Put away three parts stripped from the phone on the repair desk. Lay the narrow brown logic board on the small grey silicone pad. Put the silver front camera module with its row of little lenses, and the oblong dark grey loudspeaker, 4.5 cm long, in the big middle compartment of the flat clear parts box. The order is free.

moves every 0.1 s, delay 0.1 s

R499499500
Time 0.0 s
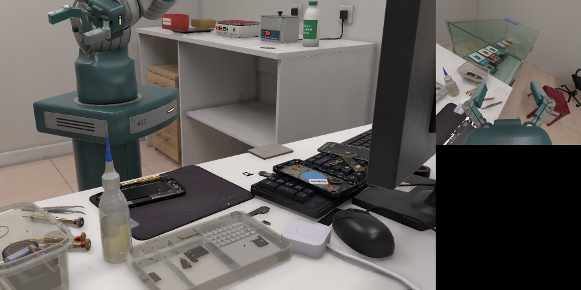C519 R446514426441524423420466550070

R504500498500499499500
R512502495500498498495
R522504491501497497500
R532507488502495497496
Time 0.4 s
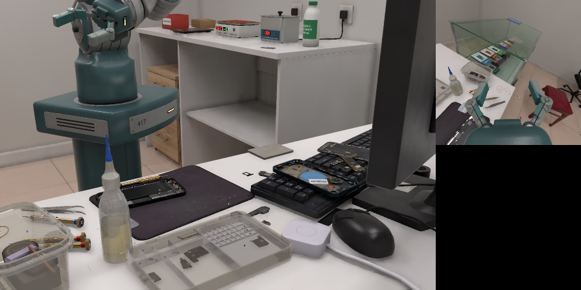C519 R450514425443525421419467548065

R540510486502494496500
R546512486502493495495
R550514488502493494500
R551515490502492494496
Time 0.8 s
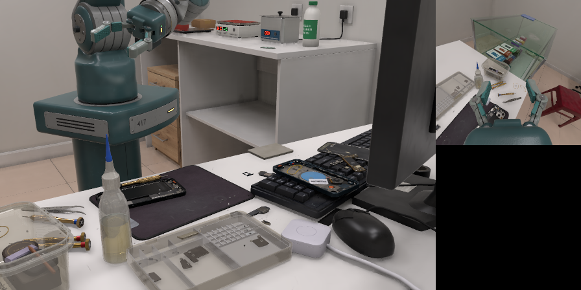C519 R468519419452531418413471540057

R551515492502492494500
R550516495503493494496
R550517498503493494500
R550517501503492495496
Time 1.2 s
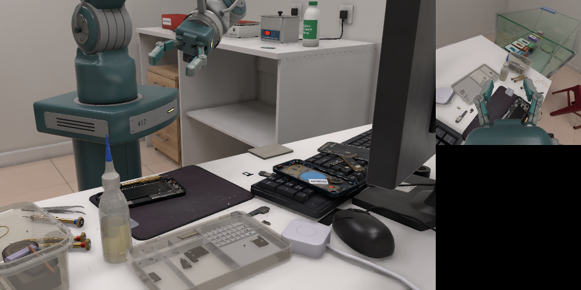C519 R490527416463537415407477530050

R550517503503493495500
R550518505503493494496
R549518507503493494500
R548519510503493495497
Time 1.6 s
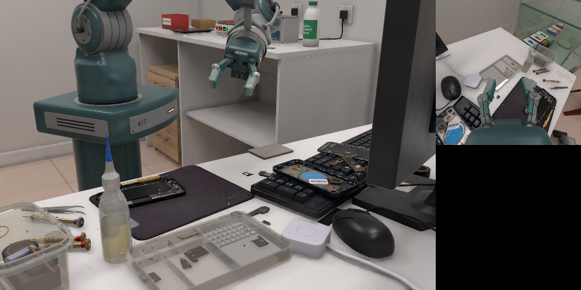C519 R512535417475543413403483520043

R547520513503493495500
R546520515503493495496
R545520516504493495500
R545521518504493496496
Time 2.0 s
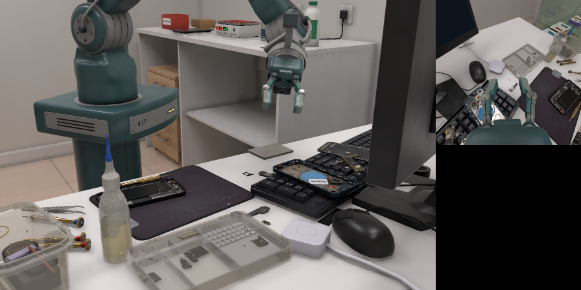C519 R532544423486548413401489510036

R544521520504493496500
R543522522504493495497
R540521523503494495500
R537520523503494496500
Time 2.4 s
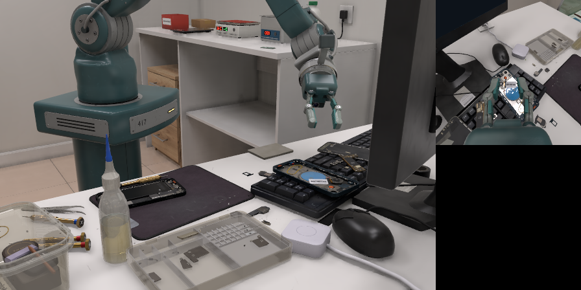C519 R551554432498554416400495500030

R530517521503495497500
R522513517503496498500
R515508511502497498500
R509504507
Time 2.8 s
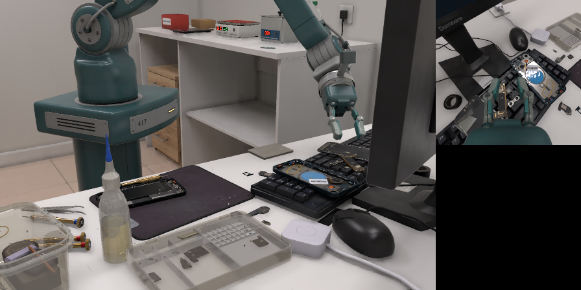C519 R563561440505557418400499493030

R503501503501499499500
hold
hold
hold
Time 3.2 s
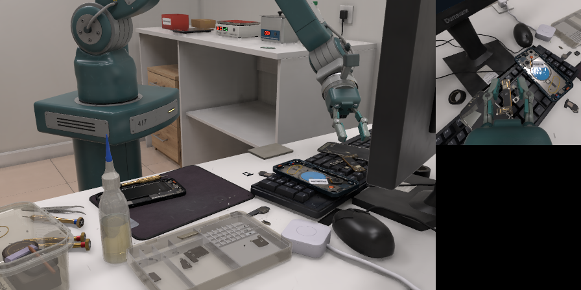C519 R565562442506558418400500492030

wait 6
R498497499
hold
hold
R499499500
R501505498500499500500
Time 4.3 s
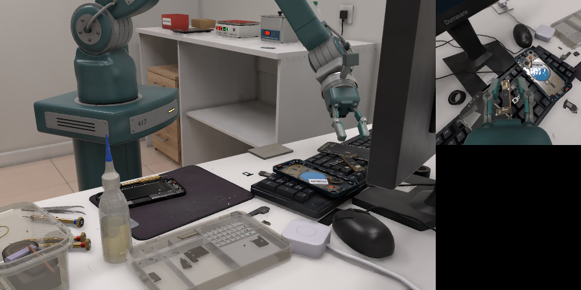C519 R565562441506558418400500492030

R503512495500498500500
R504519493500497500500
R504522493500497499500
R502520494
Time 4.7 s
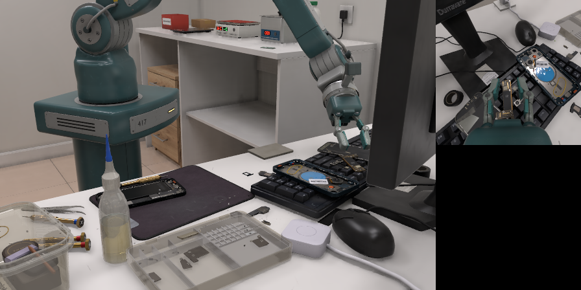C519 R566567440508558419401500490030

R500513496500499500500
R500506498
R499503499
hold
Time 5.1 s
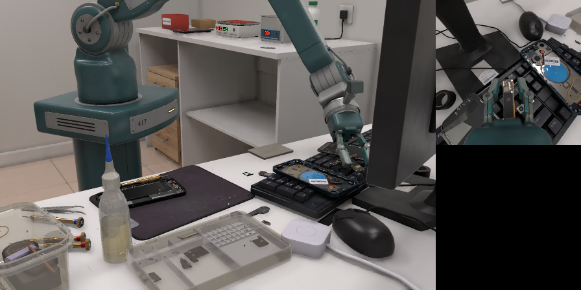C519 R567574438510558419401500488030

R499499500
hold
R499498500500500500485
hold
hold
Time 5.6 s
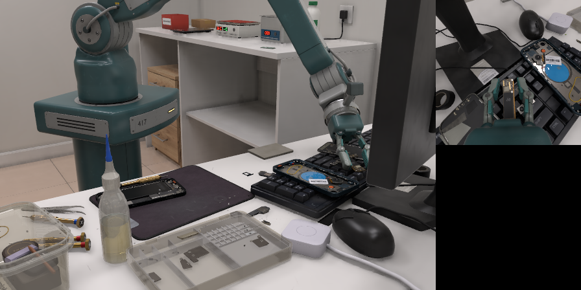C519 R567574438510558419401500488029

hold
hold
R499499500500500500494
hold
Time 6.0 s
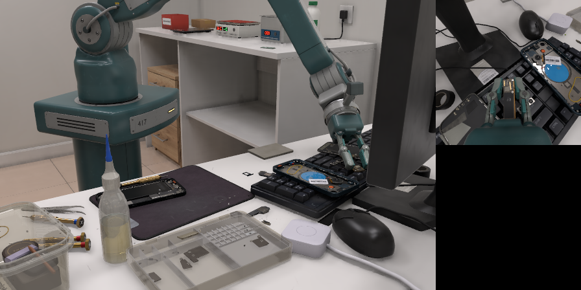C519 R567574438510557419401500488020

hold
R499491499
R498482500
R495475503500503499500
R490475508500507499500
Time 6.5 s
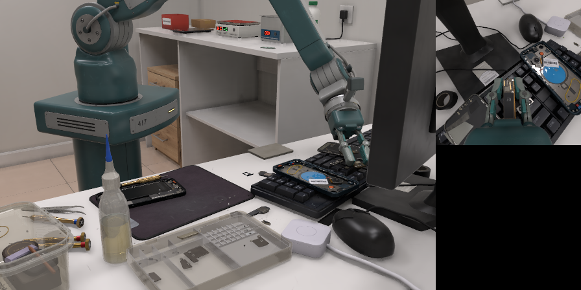C519 R567571438510557419401500488020

R482485515501512499500
R476497521501516499500
R473504524501518500500
R472505525500518501500
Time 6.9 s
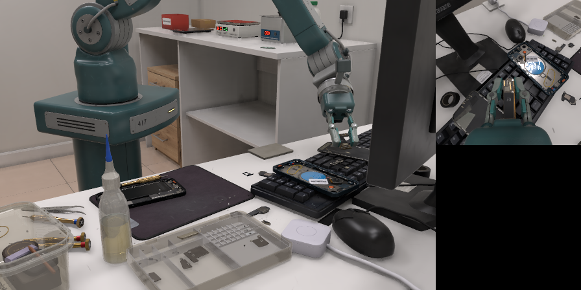C519 R561565444498558419400501503020

R470504526500518501500
R470504527499518501500
R473502525499516502500
R476502522499514503500
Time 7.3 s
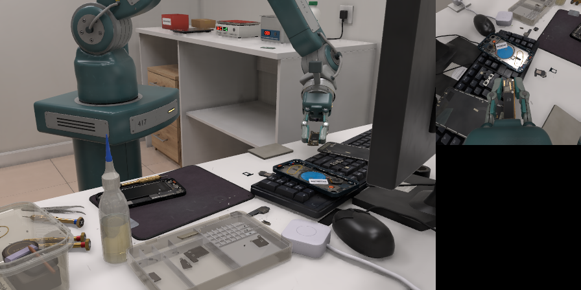C519 R549567455477557421404501529020

R481500517499511502500
R486500512499508501500
R491499507500505501500
R495499503
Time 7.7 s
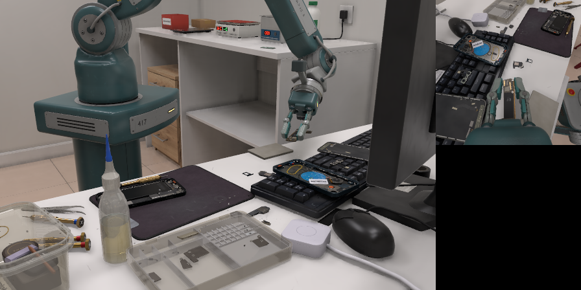C519 R541568463463555425410499544020

hold
hold
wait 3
R494502505
R489506510
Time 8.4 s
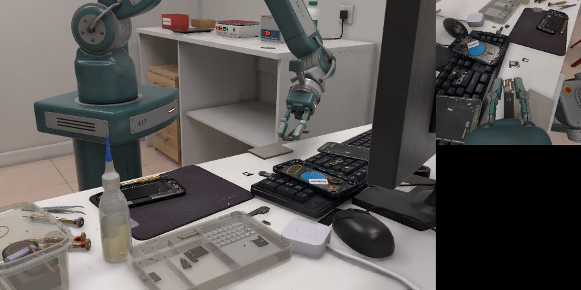C519 R540568463461555426411498545020

R484509516500499500500
R480512519
R479514518
R483515514501499500500
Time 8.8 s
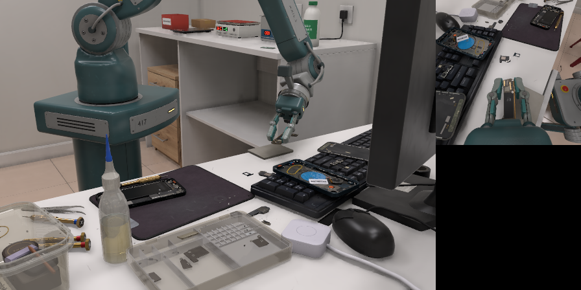C519 R534572470462555426411498545020

R490513507
R495511503
R498508500
hold
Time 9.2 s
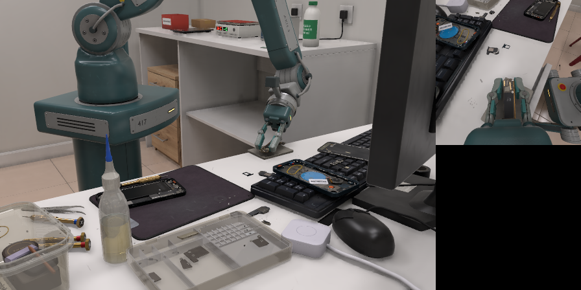C519 R529579474462555426410497544020

R500500499
R499499500500500499514
R499499500500500499507
R499498500500500500500
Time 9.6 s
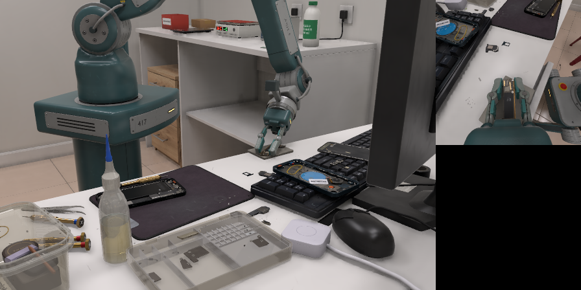C519 R529580474462556426410498544021

hold
hold
hold
R499491499
R500482498
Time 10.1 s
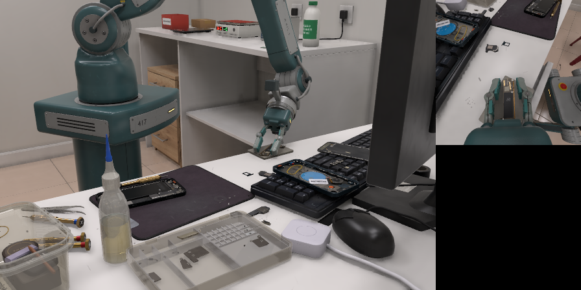C519 R529580474462556426410498544027

R503472495499498499500
R506467491499495498503
R512472482499490497503
R518481475499485496500
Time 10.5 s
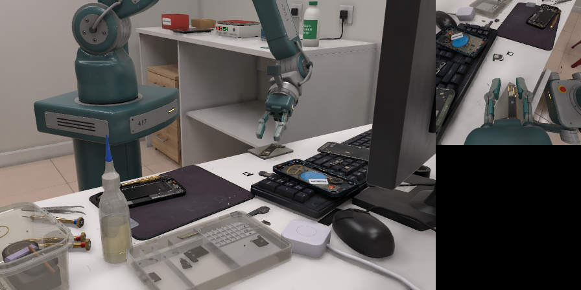C519 R531570472466555424409499541027

R520489473499483496500
R521493474499482496500
R521495476500482496500
R520496479500482497503
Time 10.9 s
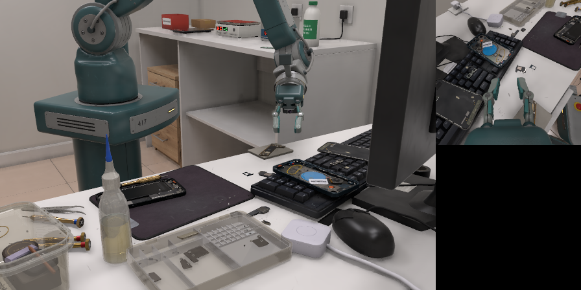C519 R540565461487556418402505519030

R519496482500481498500
R518497484500481499504
R516498486501481499500
R515498488501482500500
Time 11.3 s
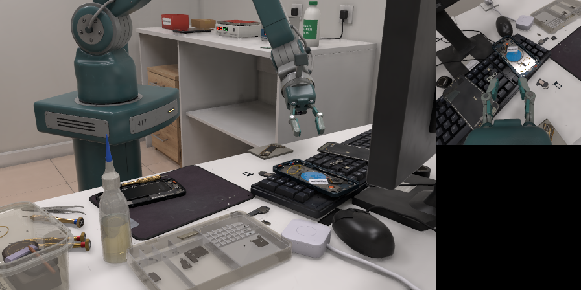C519 R548563453511556418401507492034

R513498490501482501500
R512499492501482502503
R509500493502482503500
R507500495502482504500
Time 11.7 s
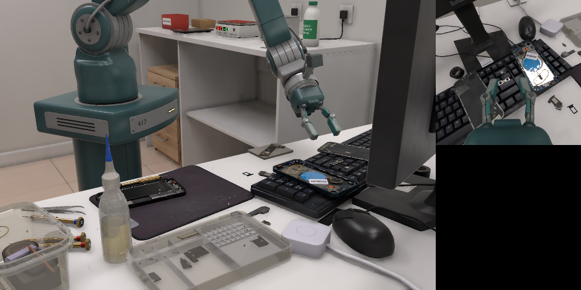C519 R555563449531558425406506466037

R504501496502483504500
R502501498502486504500
R500501499501489503500
R499500499501492502503
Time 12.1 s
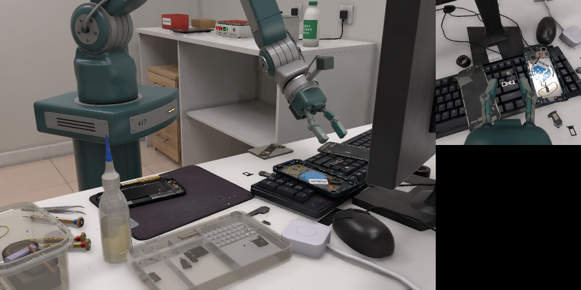C519 R557564447544563435416502445037

R499500499501495502503
R500499499500497501500
hold
hold
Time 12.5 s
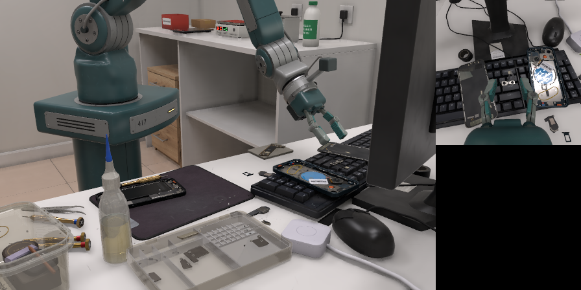C519 R557565447547564440422500438040

R499498500
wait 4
R500504499
R501511498
R502516496
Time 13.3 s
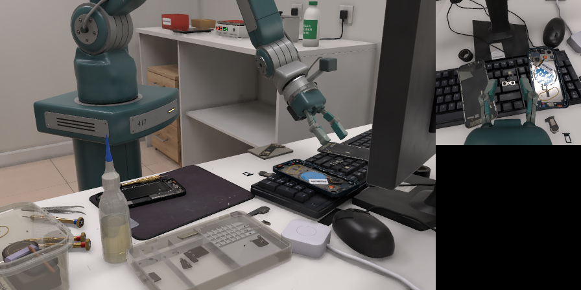C519 R558566447548564440422500438040

R503517496
R502515497
R501510499
R500505499
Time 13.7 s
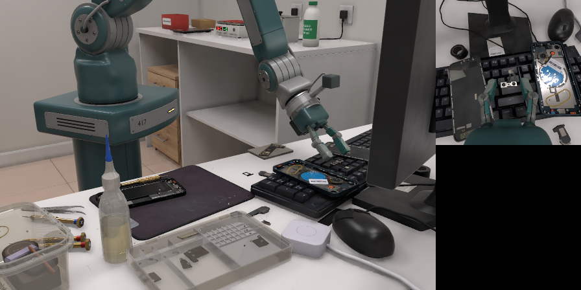C519 R559573446547564440422500438040

hold
R499500500
R499499500500500500487
hold
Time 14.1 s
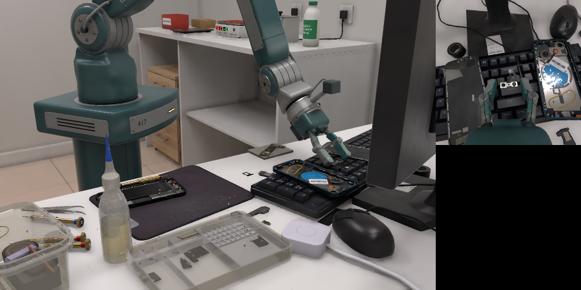C519 R559575445548564440422500438040

hold
hold
hold
R499499500500500500495
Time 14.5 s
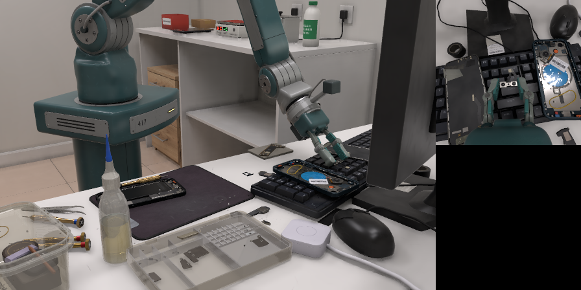C519 R559575445547564440422500438030

hold
hold
R499490500
R498480498500501500500
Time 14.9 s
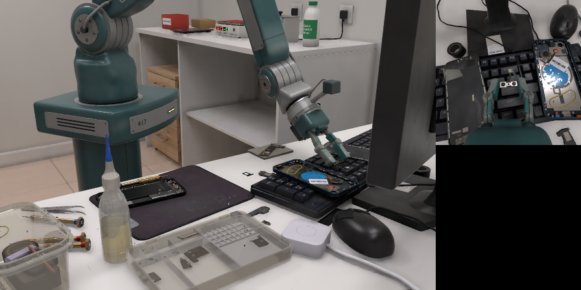C519 R559575445547564440422500438030

R496472491499504499500
R494470482499508497500
R491478474498513496500
R487489468496517495500
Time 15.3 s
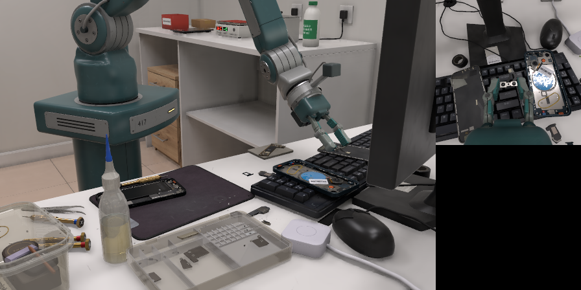C519 R558565442545563437418501443030

R483495466495519496500
R481496467496519496500
R479497468496519497500
R478498469496519497500
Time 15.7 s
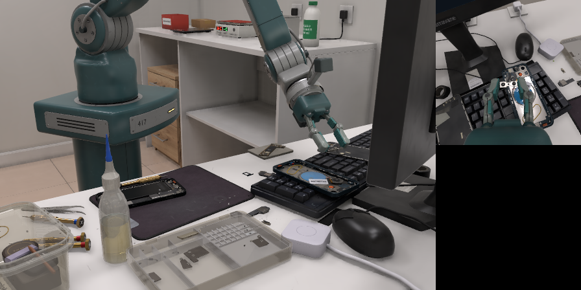C519 R552562428530557424406504465030

R476498471496519498500
R475498471497519498500
R475498471497519499500
R475499471497519499500
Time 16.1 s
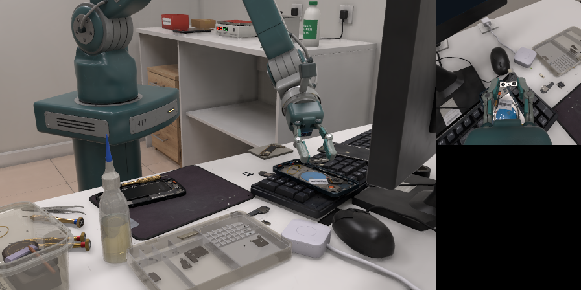C519 R543562415510552415400506492030

R475500472498519499500
R474500473499520500500
R473500474499520500500
R474501475500519500500
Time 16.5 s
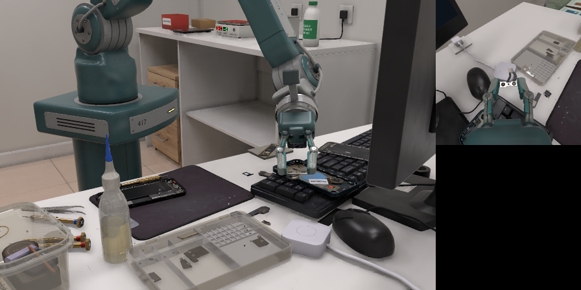C519 R532562403485549414402507521030

R474502475501519500500
R474503476502519500500
R474503477503519499500
R474504478504519499500
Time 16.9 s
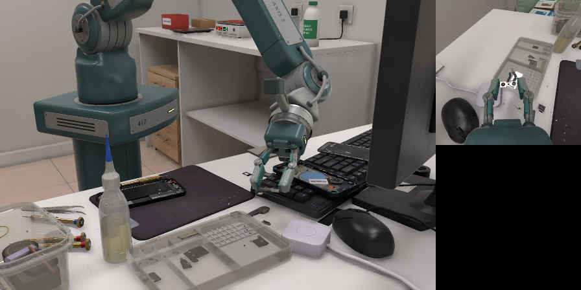C519 R521564392462550423412506547030

R475505479505518499500
R476506481506517498500
R478507485506516497500
R480507488506514497500
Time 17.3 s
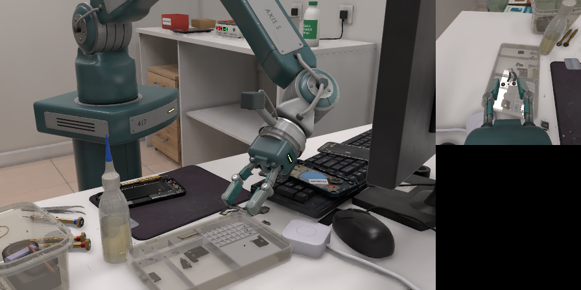C519 R511566382444556439428504570030

R485505491506511497500
R489503494504508497500
R493501497502505498500
R496500498501502499500
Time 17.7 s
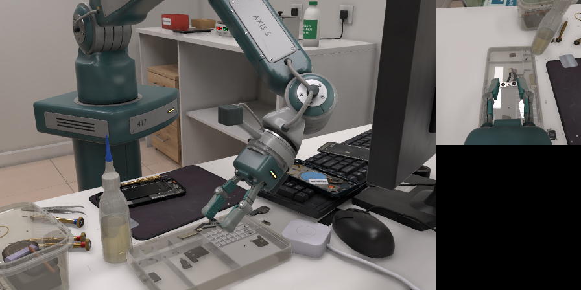C519 R504569378437563455442500581030

hold
hold
hold
hold
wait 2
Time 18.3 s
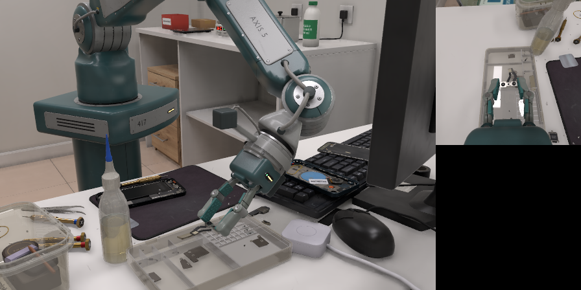C519 R503570377437564456443500582030

R500498501500501500500
R500498502
R500498502
hold
hold
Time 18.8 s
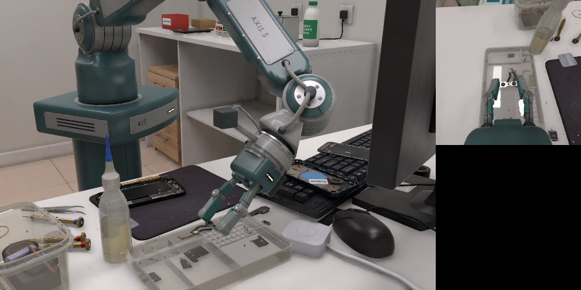C519 R503570378437564457444500583030

R496502495500499500500
R492507489
R490514488499499499500
R492518490
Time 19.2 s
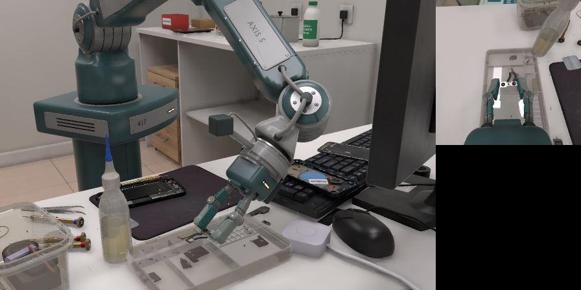C519 R501572374437564457443500582030

R495518494
R498515498500499500500
R499509501
R499504502
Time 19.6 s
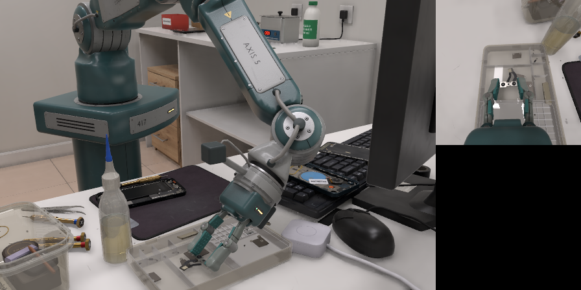C519 R500580372438564455442501582030

hold
R500499501500500500514
R500499501500500500506
hold
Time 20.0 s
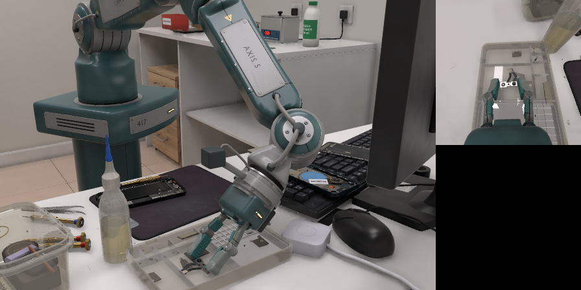C519 R500581372438564455442501581036

R499498500
hold
hold
hold
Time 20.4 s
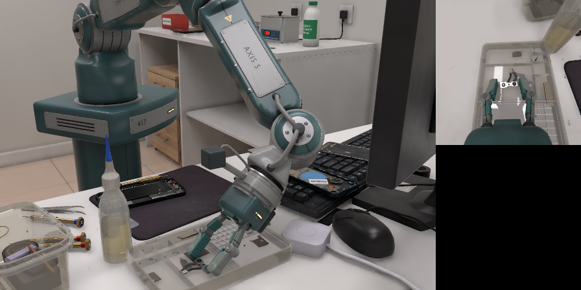C519 R500581372438564455442500581036

R500491501
R500482501
R501471502
R504467507500500499496
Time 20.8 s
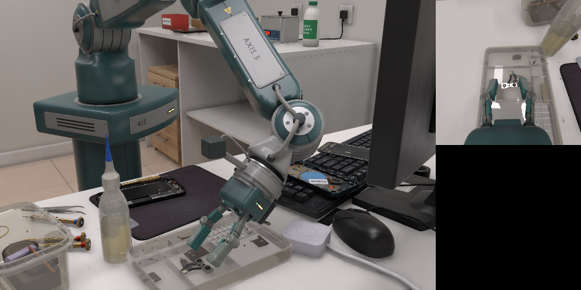C519 R500576372438564455442501581036

R514474519501498499500
R523486532501496498493
R527497540502496498500
R526503543502496498496
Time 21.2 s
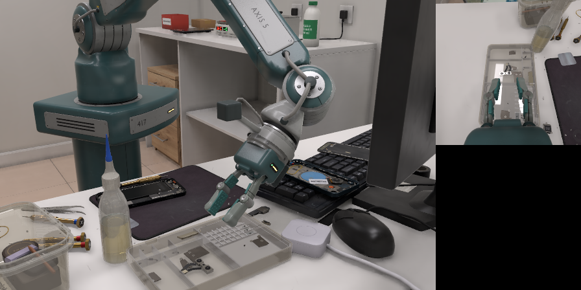C519 R507568382441566454439501579027

R524506544502496498500
R521505544502496498497
R517503540502497498500
R512503535502497499500
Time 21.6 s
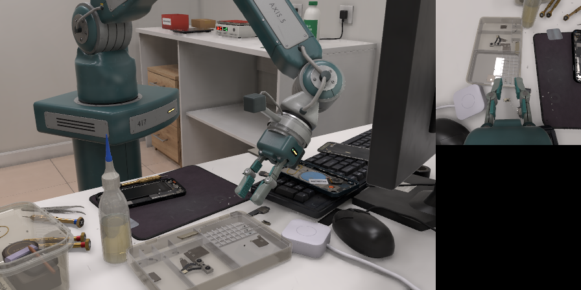C519 R517571400446569452434500575021

R508502526
R505501518501499499500
R502500510
R500499505501500500497
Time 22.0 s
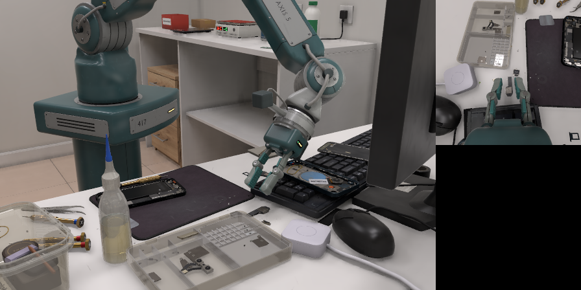C519 R520572410448570452432500573021

R500499502500500500500
hold
hold
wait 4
R498504499
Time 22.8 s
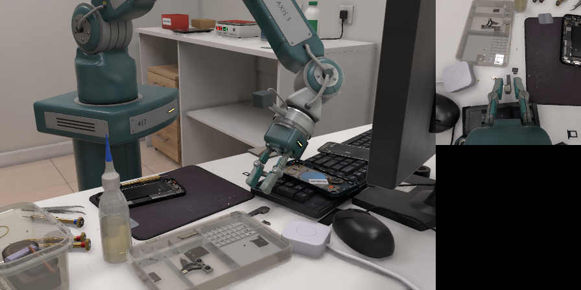C519 R520572411448570452432500573018

R497510498
R496515497
R496516496
R496513497
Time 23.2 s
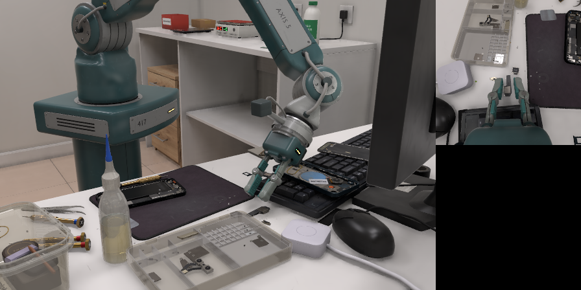C519 R520576410448570452432500574018

R496509499
R497505499
hold
hold
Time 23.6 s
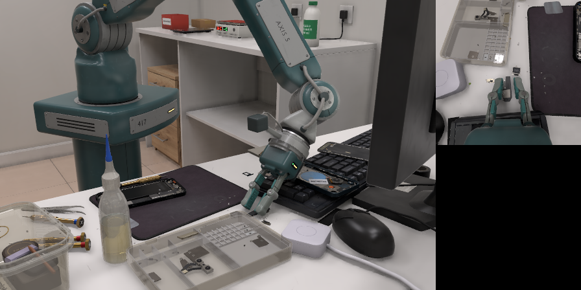C519 R519581409448570452432500574018

R500499501500500500489
hold
hold
hold
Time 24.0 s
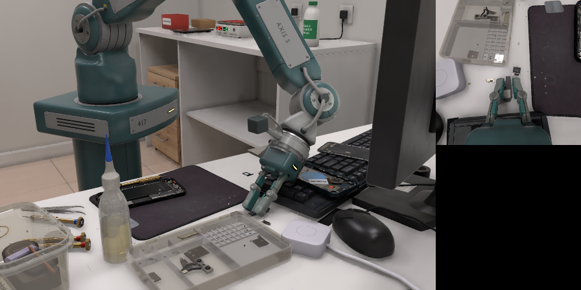C519 R519581409448570452432500574009

hold
R499498500500500500497
hold
hold
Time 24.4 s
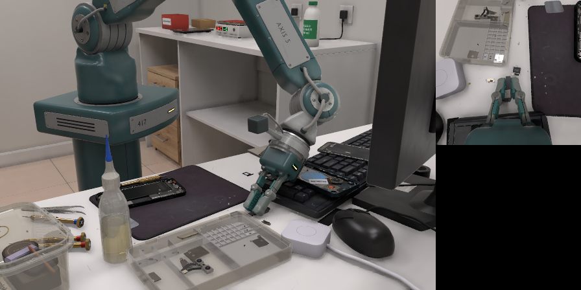C519 R519581409448570452432500574009

R499491500
R499483500
R500472499
R499466496
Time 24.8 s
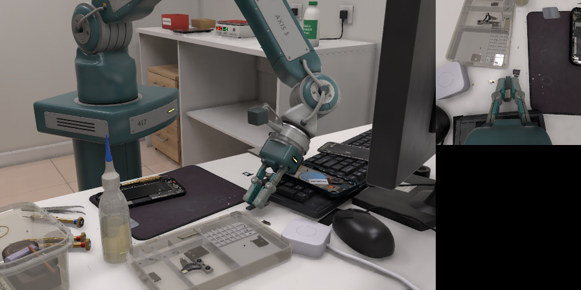C519 R519577409448570452432500573009

R495470483500502499500
R491480468500504500500
R487491458500504500500
R484500455500505500500
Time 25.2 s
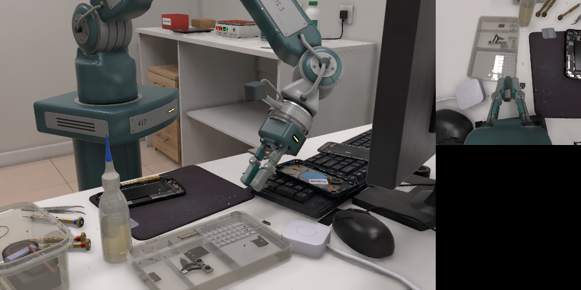C519 R517566399446571454435500576009

R480504455500505500500
R478504457500504500500
R479503462500504500500
R481502469499503500500
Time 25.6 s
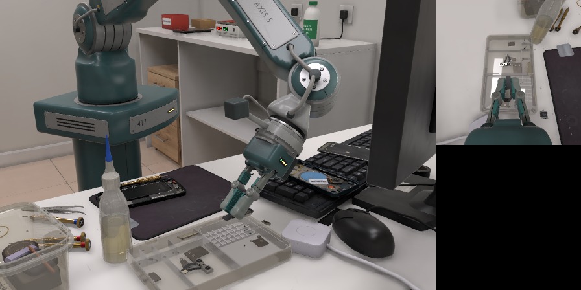C519 R508568380443571458440499580009

R485501479499502500500
R489500486499502500500
R494499492
R496499496
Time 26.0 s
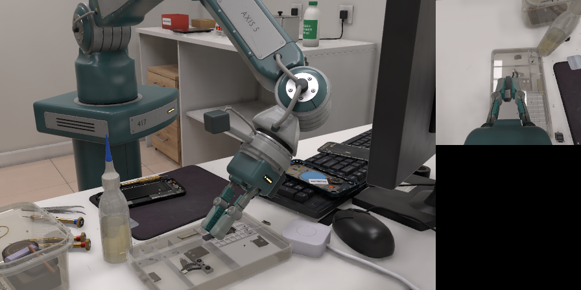C519 R503569372442571460444500583009

hold
hold
hold
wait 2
R497503495
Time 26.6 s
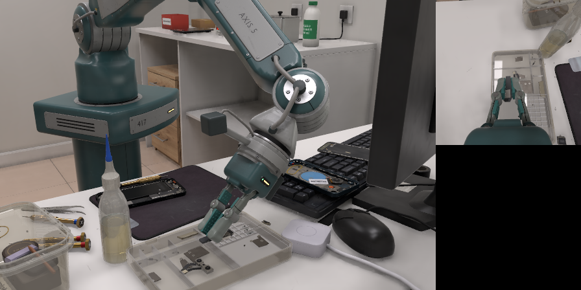C519 R502569371442571460444500583009

R494508488501500500500
R493514487
R495518490
R497518494500500501500
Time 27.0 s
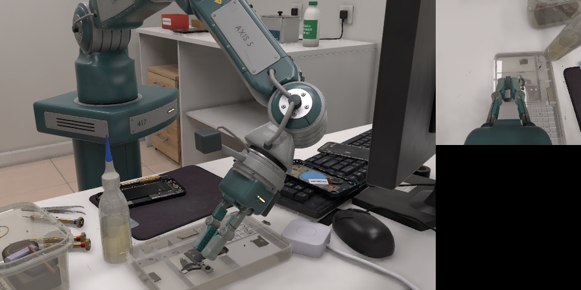C519 R500574366441571461444499583009

R498515498
R499509501
R500504502
R500500501
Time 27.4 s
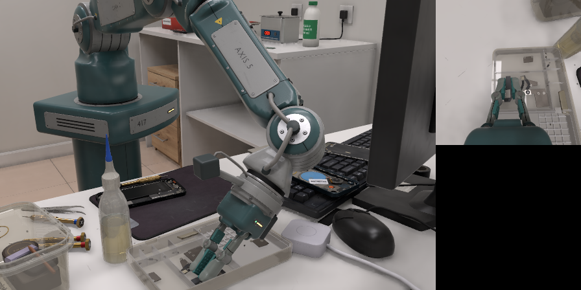C519 R500581365441570461444498583009

R500498501500500499505
hold
hold
hold
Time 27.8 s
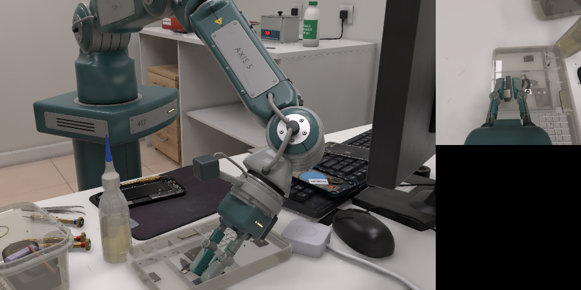C519 R500581365441571461444499583014

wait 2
R499491501
R500483501
R501473501499500501500
R503467503499500502525
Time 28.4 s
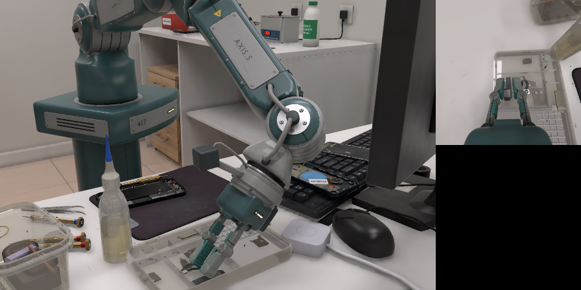C519 R500576365441571461444499583014

R508461506497500503500
R513459510496500505540
R515463511496500506500
R513470511496500505521
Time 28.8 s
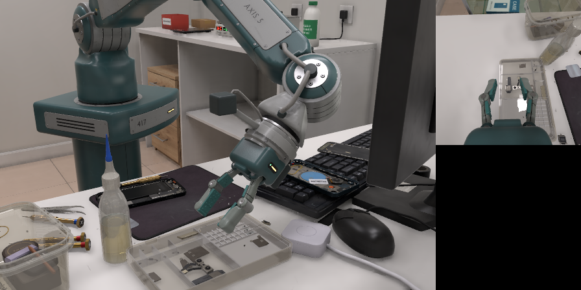C519 R504561368437566458443499582048

R509479508497500504500
R506486506498501503500
R502492503
hold
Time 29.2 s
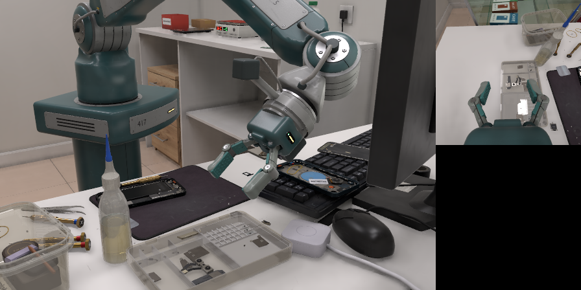C519 R508553371434560456444500583060

hold
hold
hold
hold
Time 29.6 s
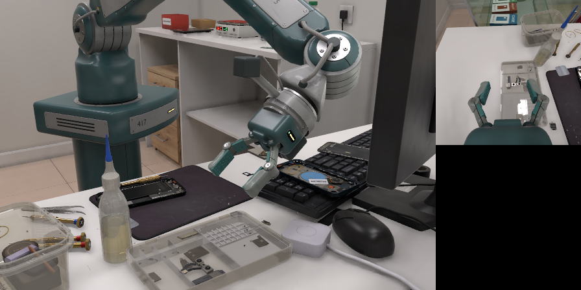C519 R508553371434560456444499583060

hold
hold
hold
hold
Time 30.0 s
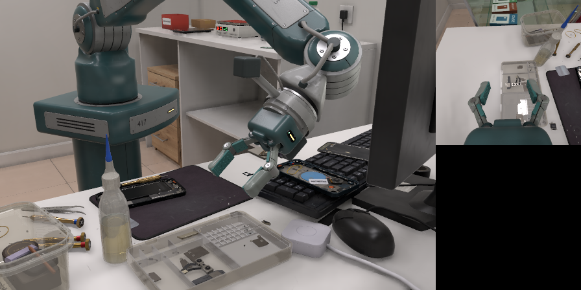C519 R508553371434560456444499583060

done
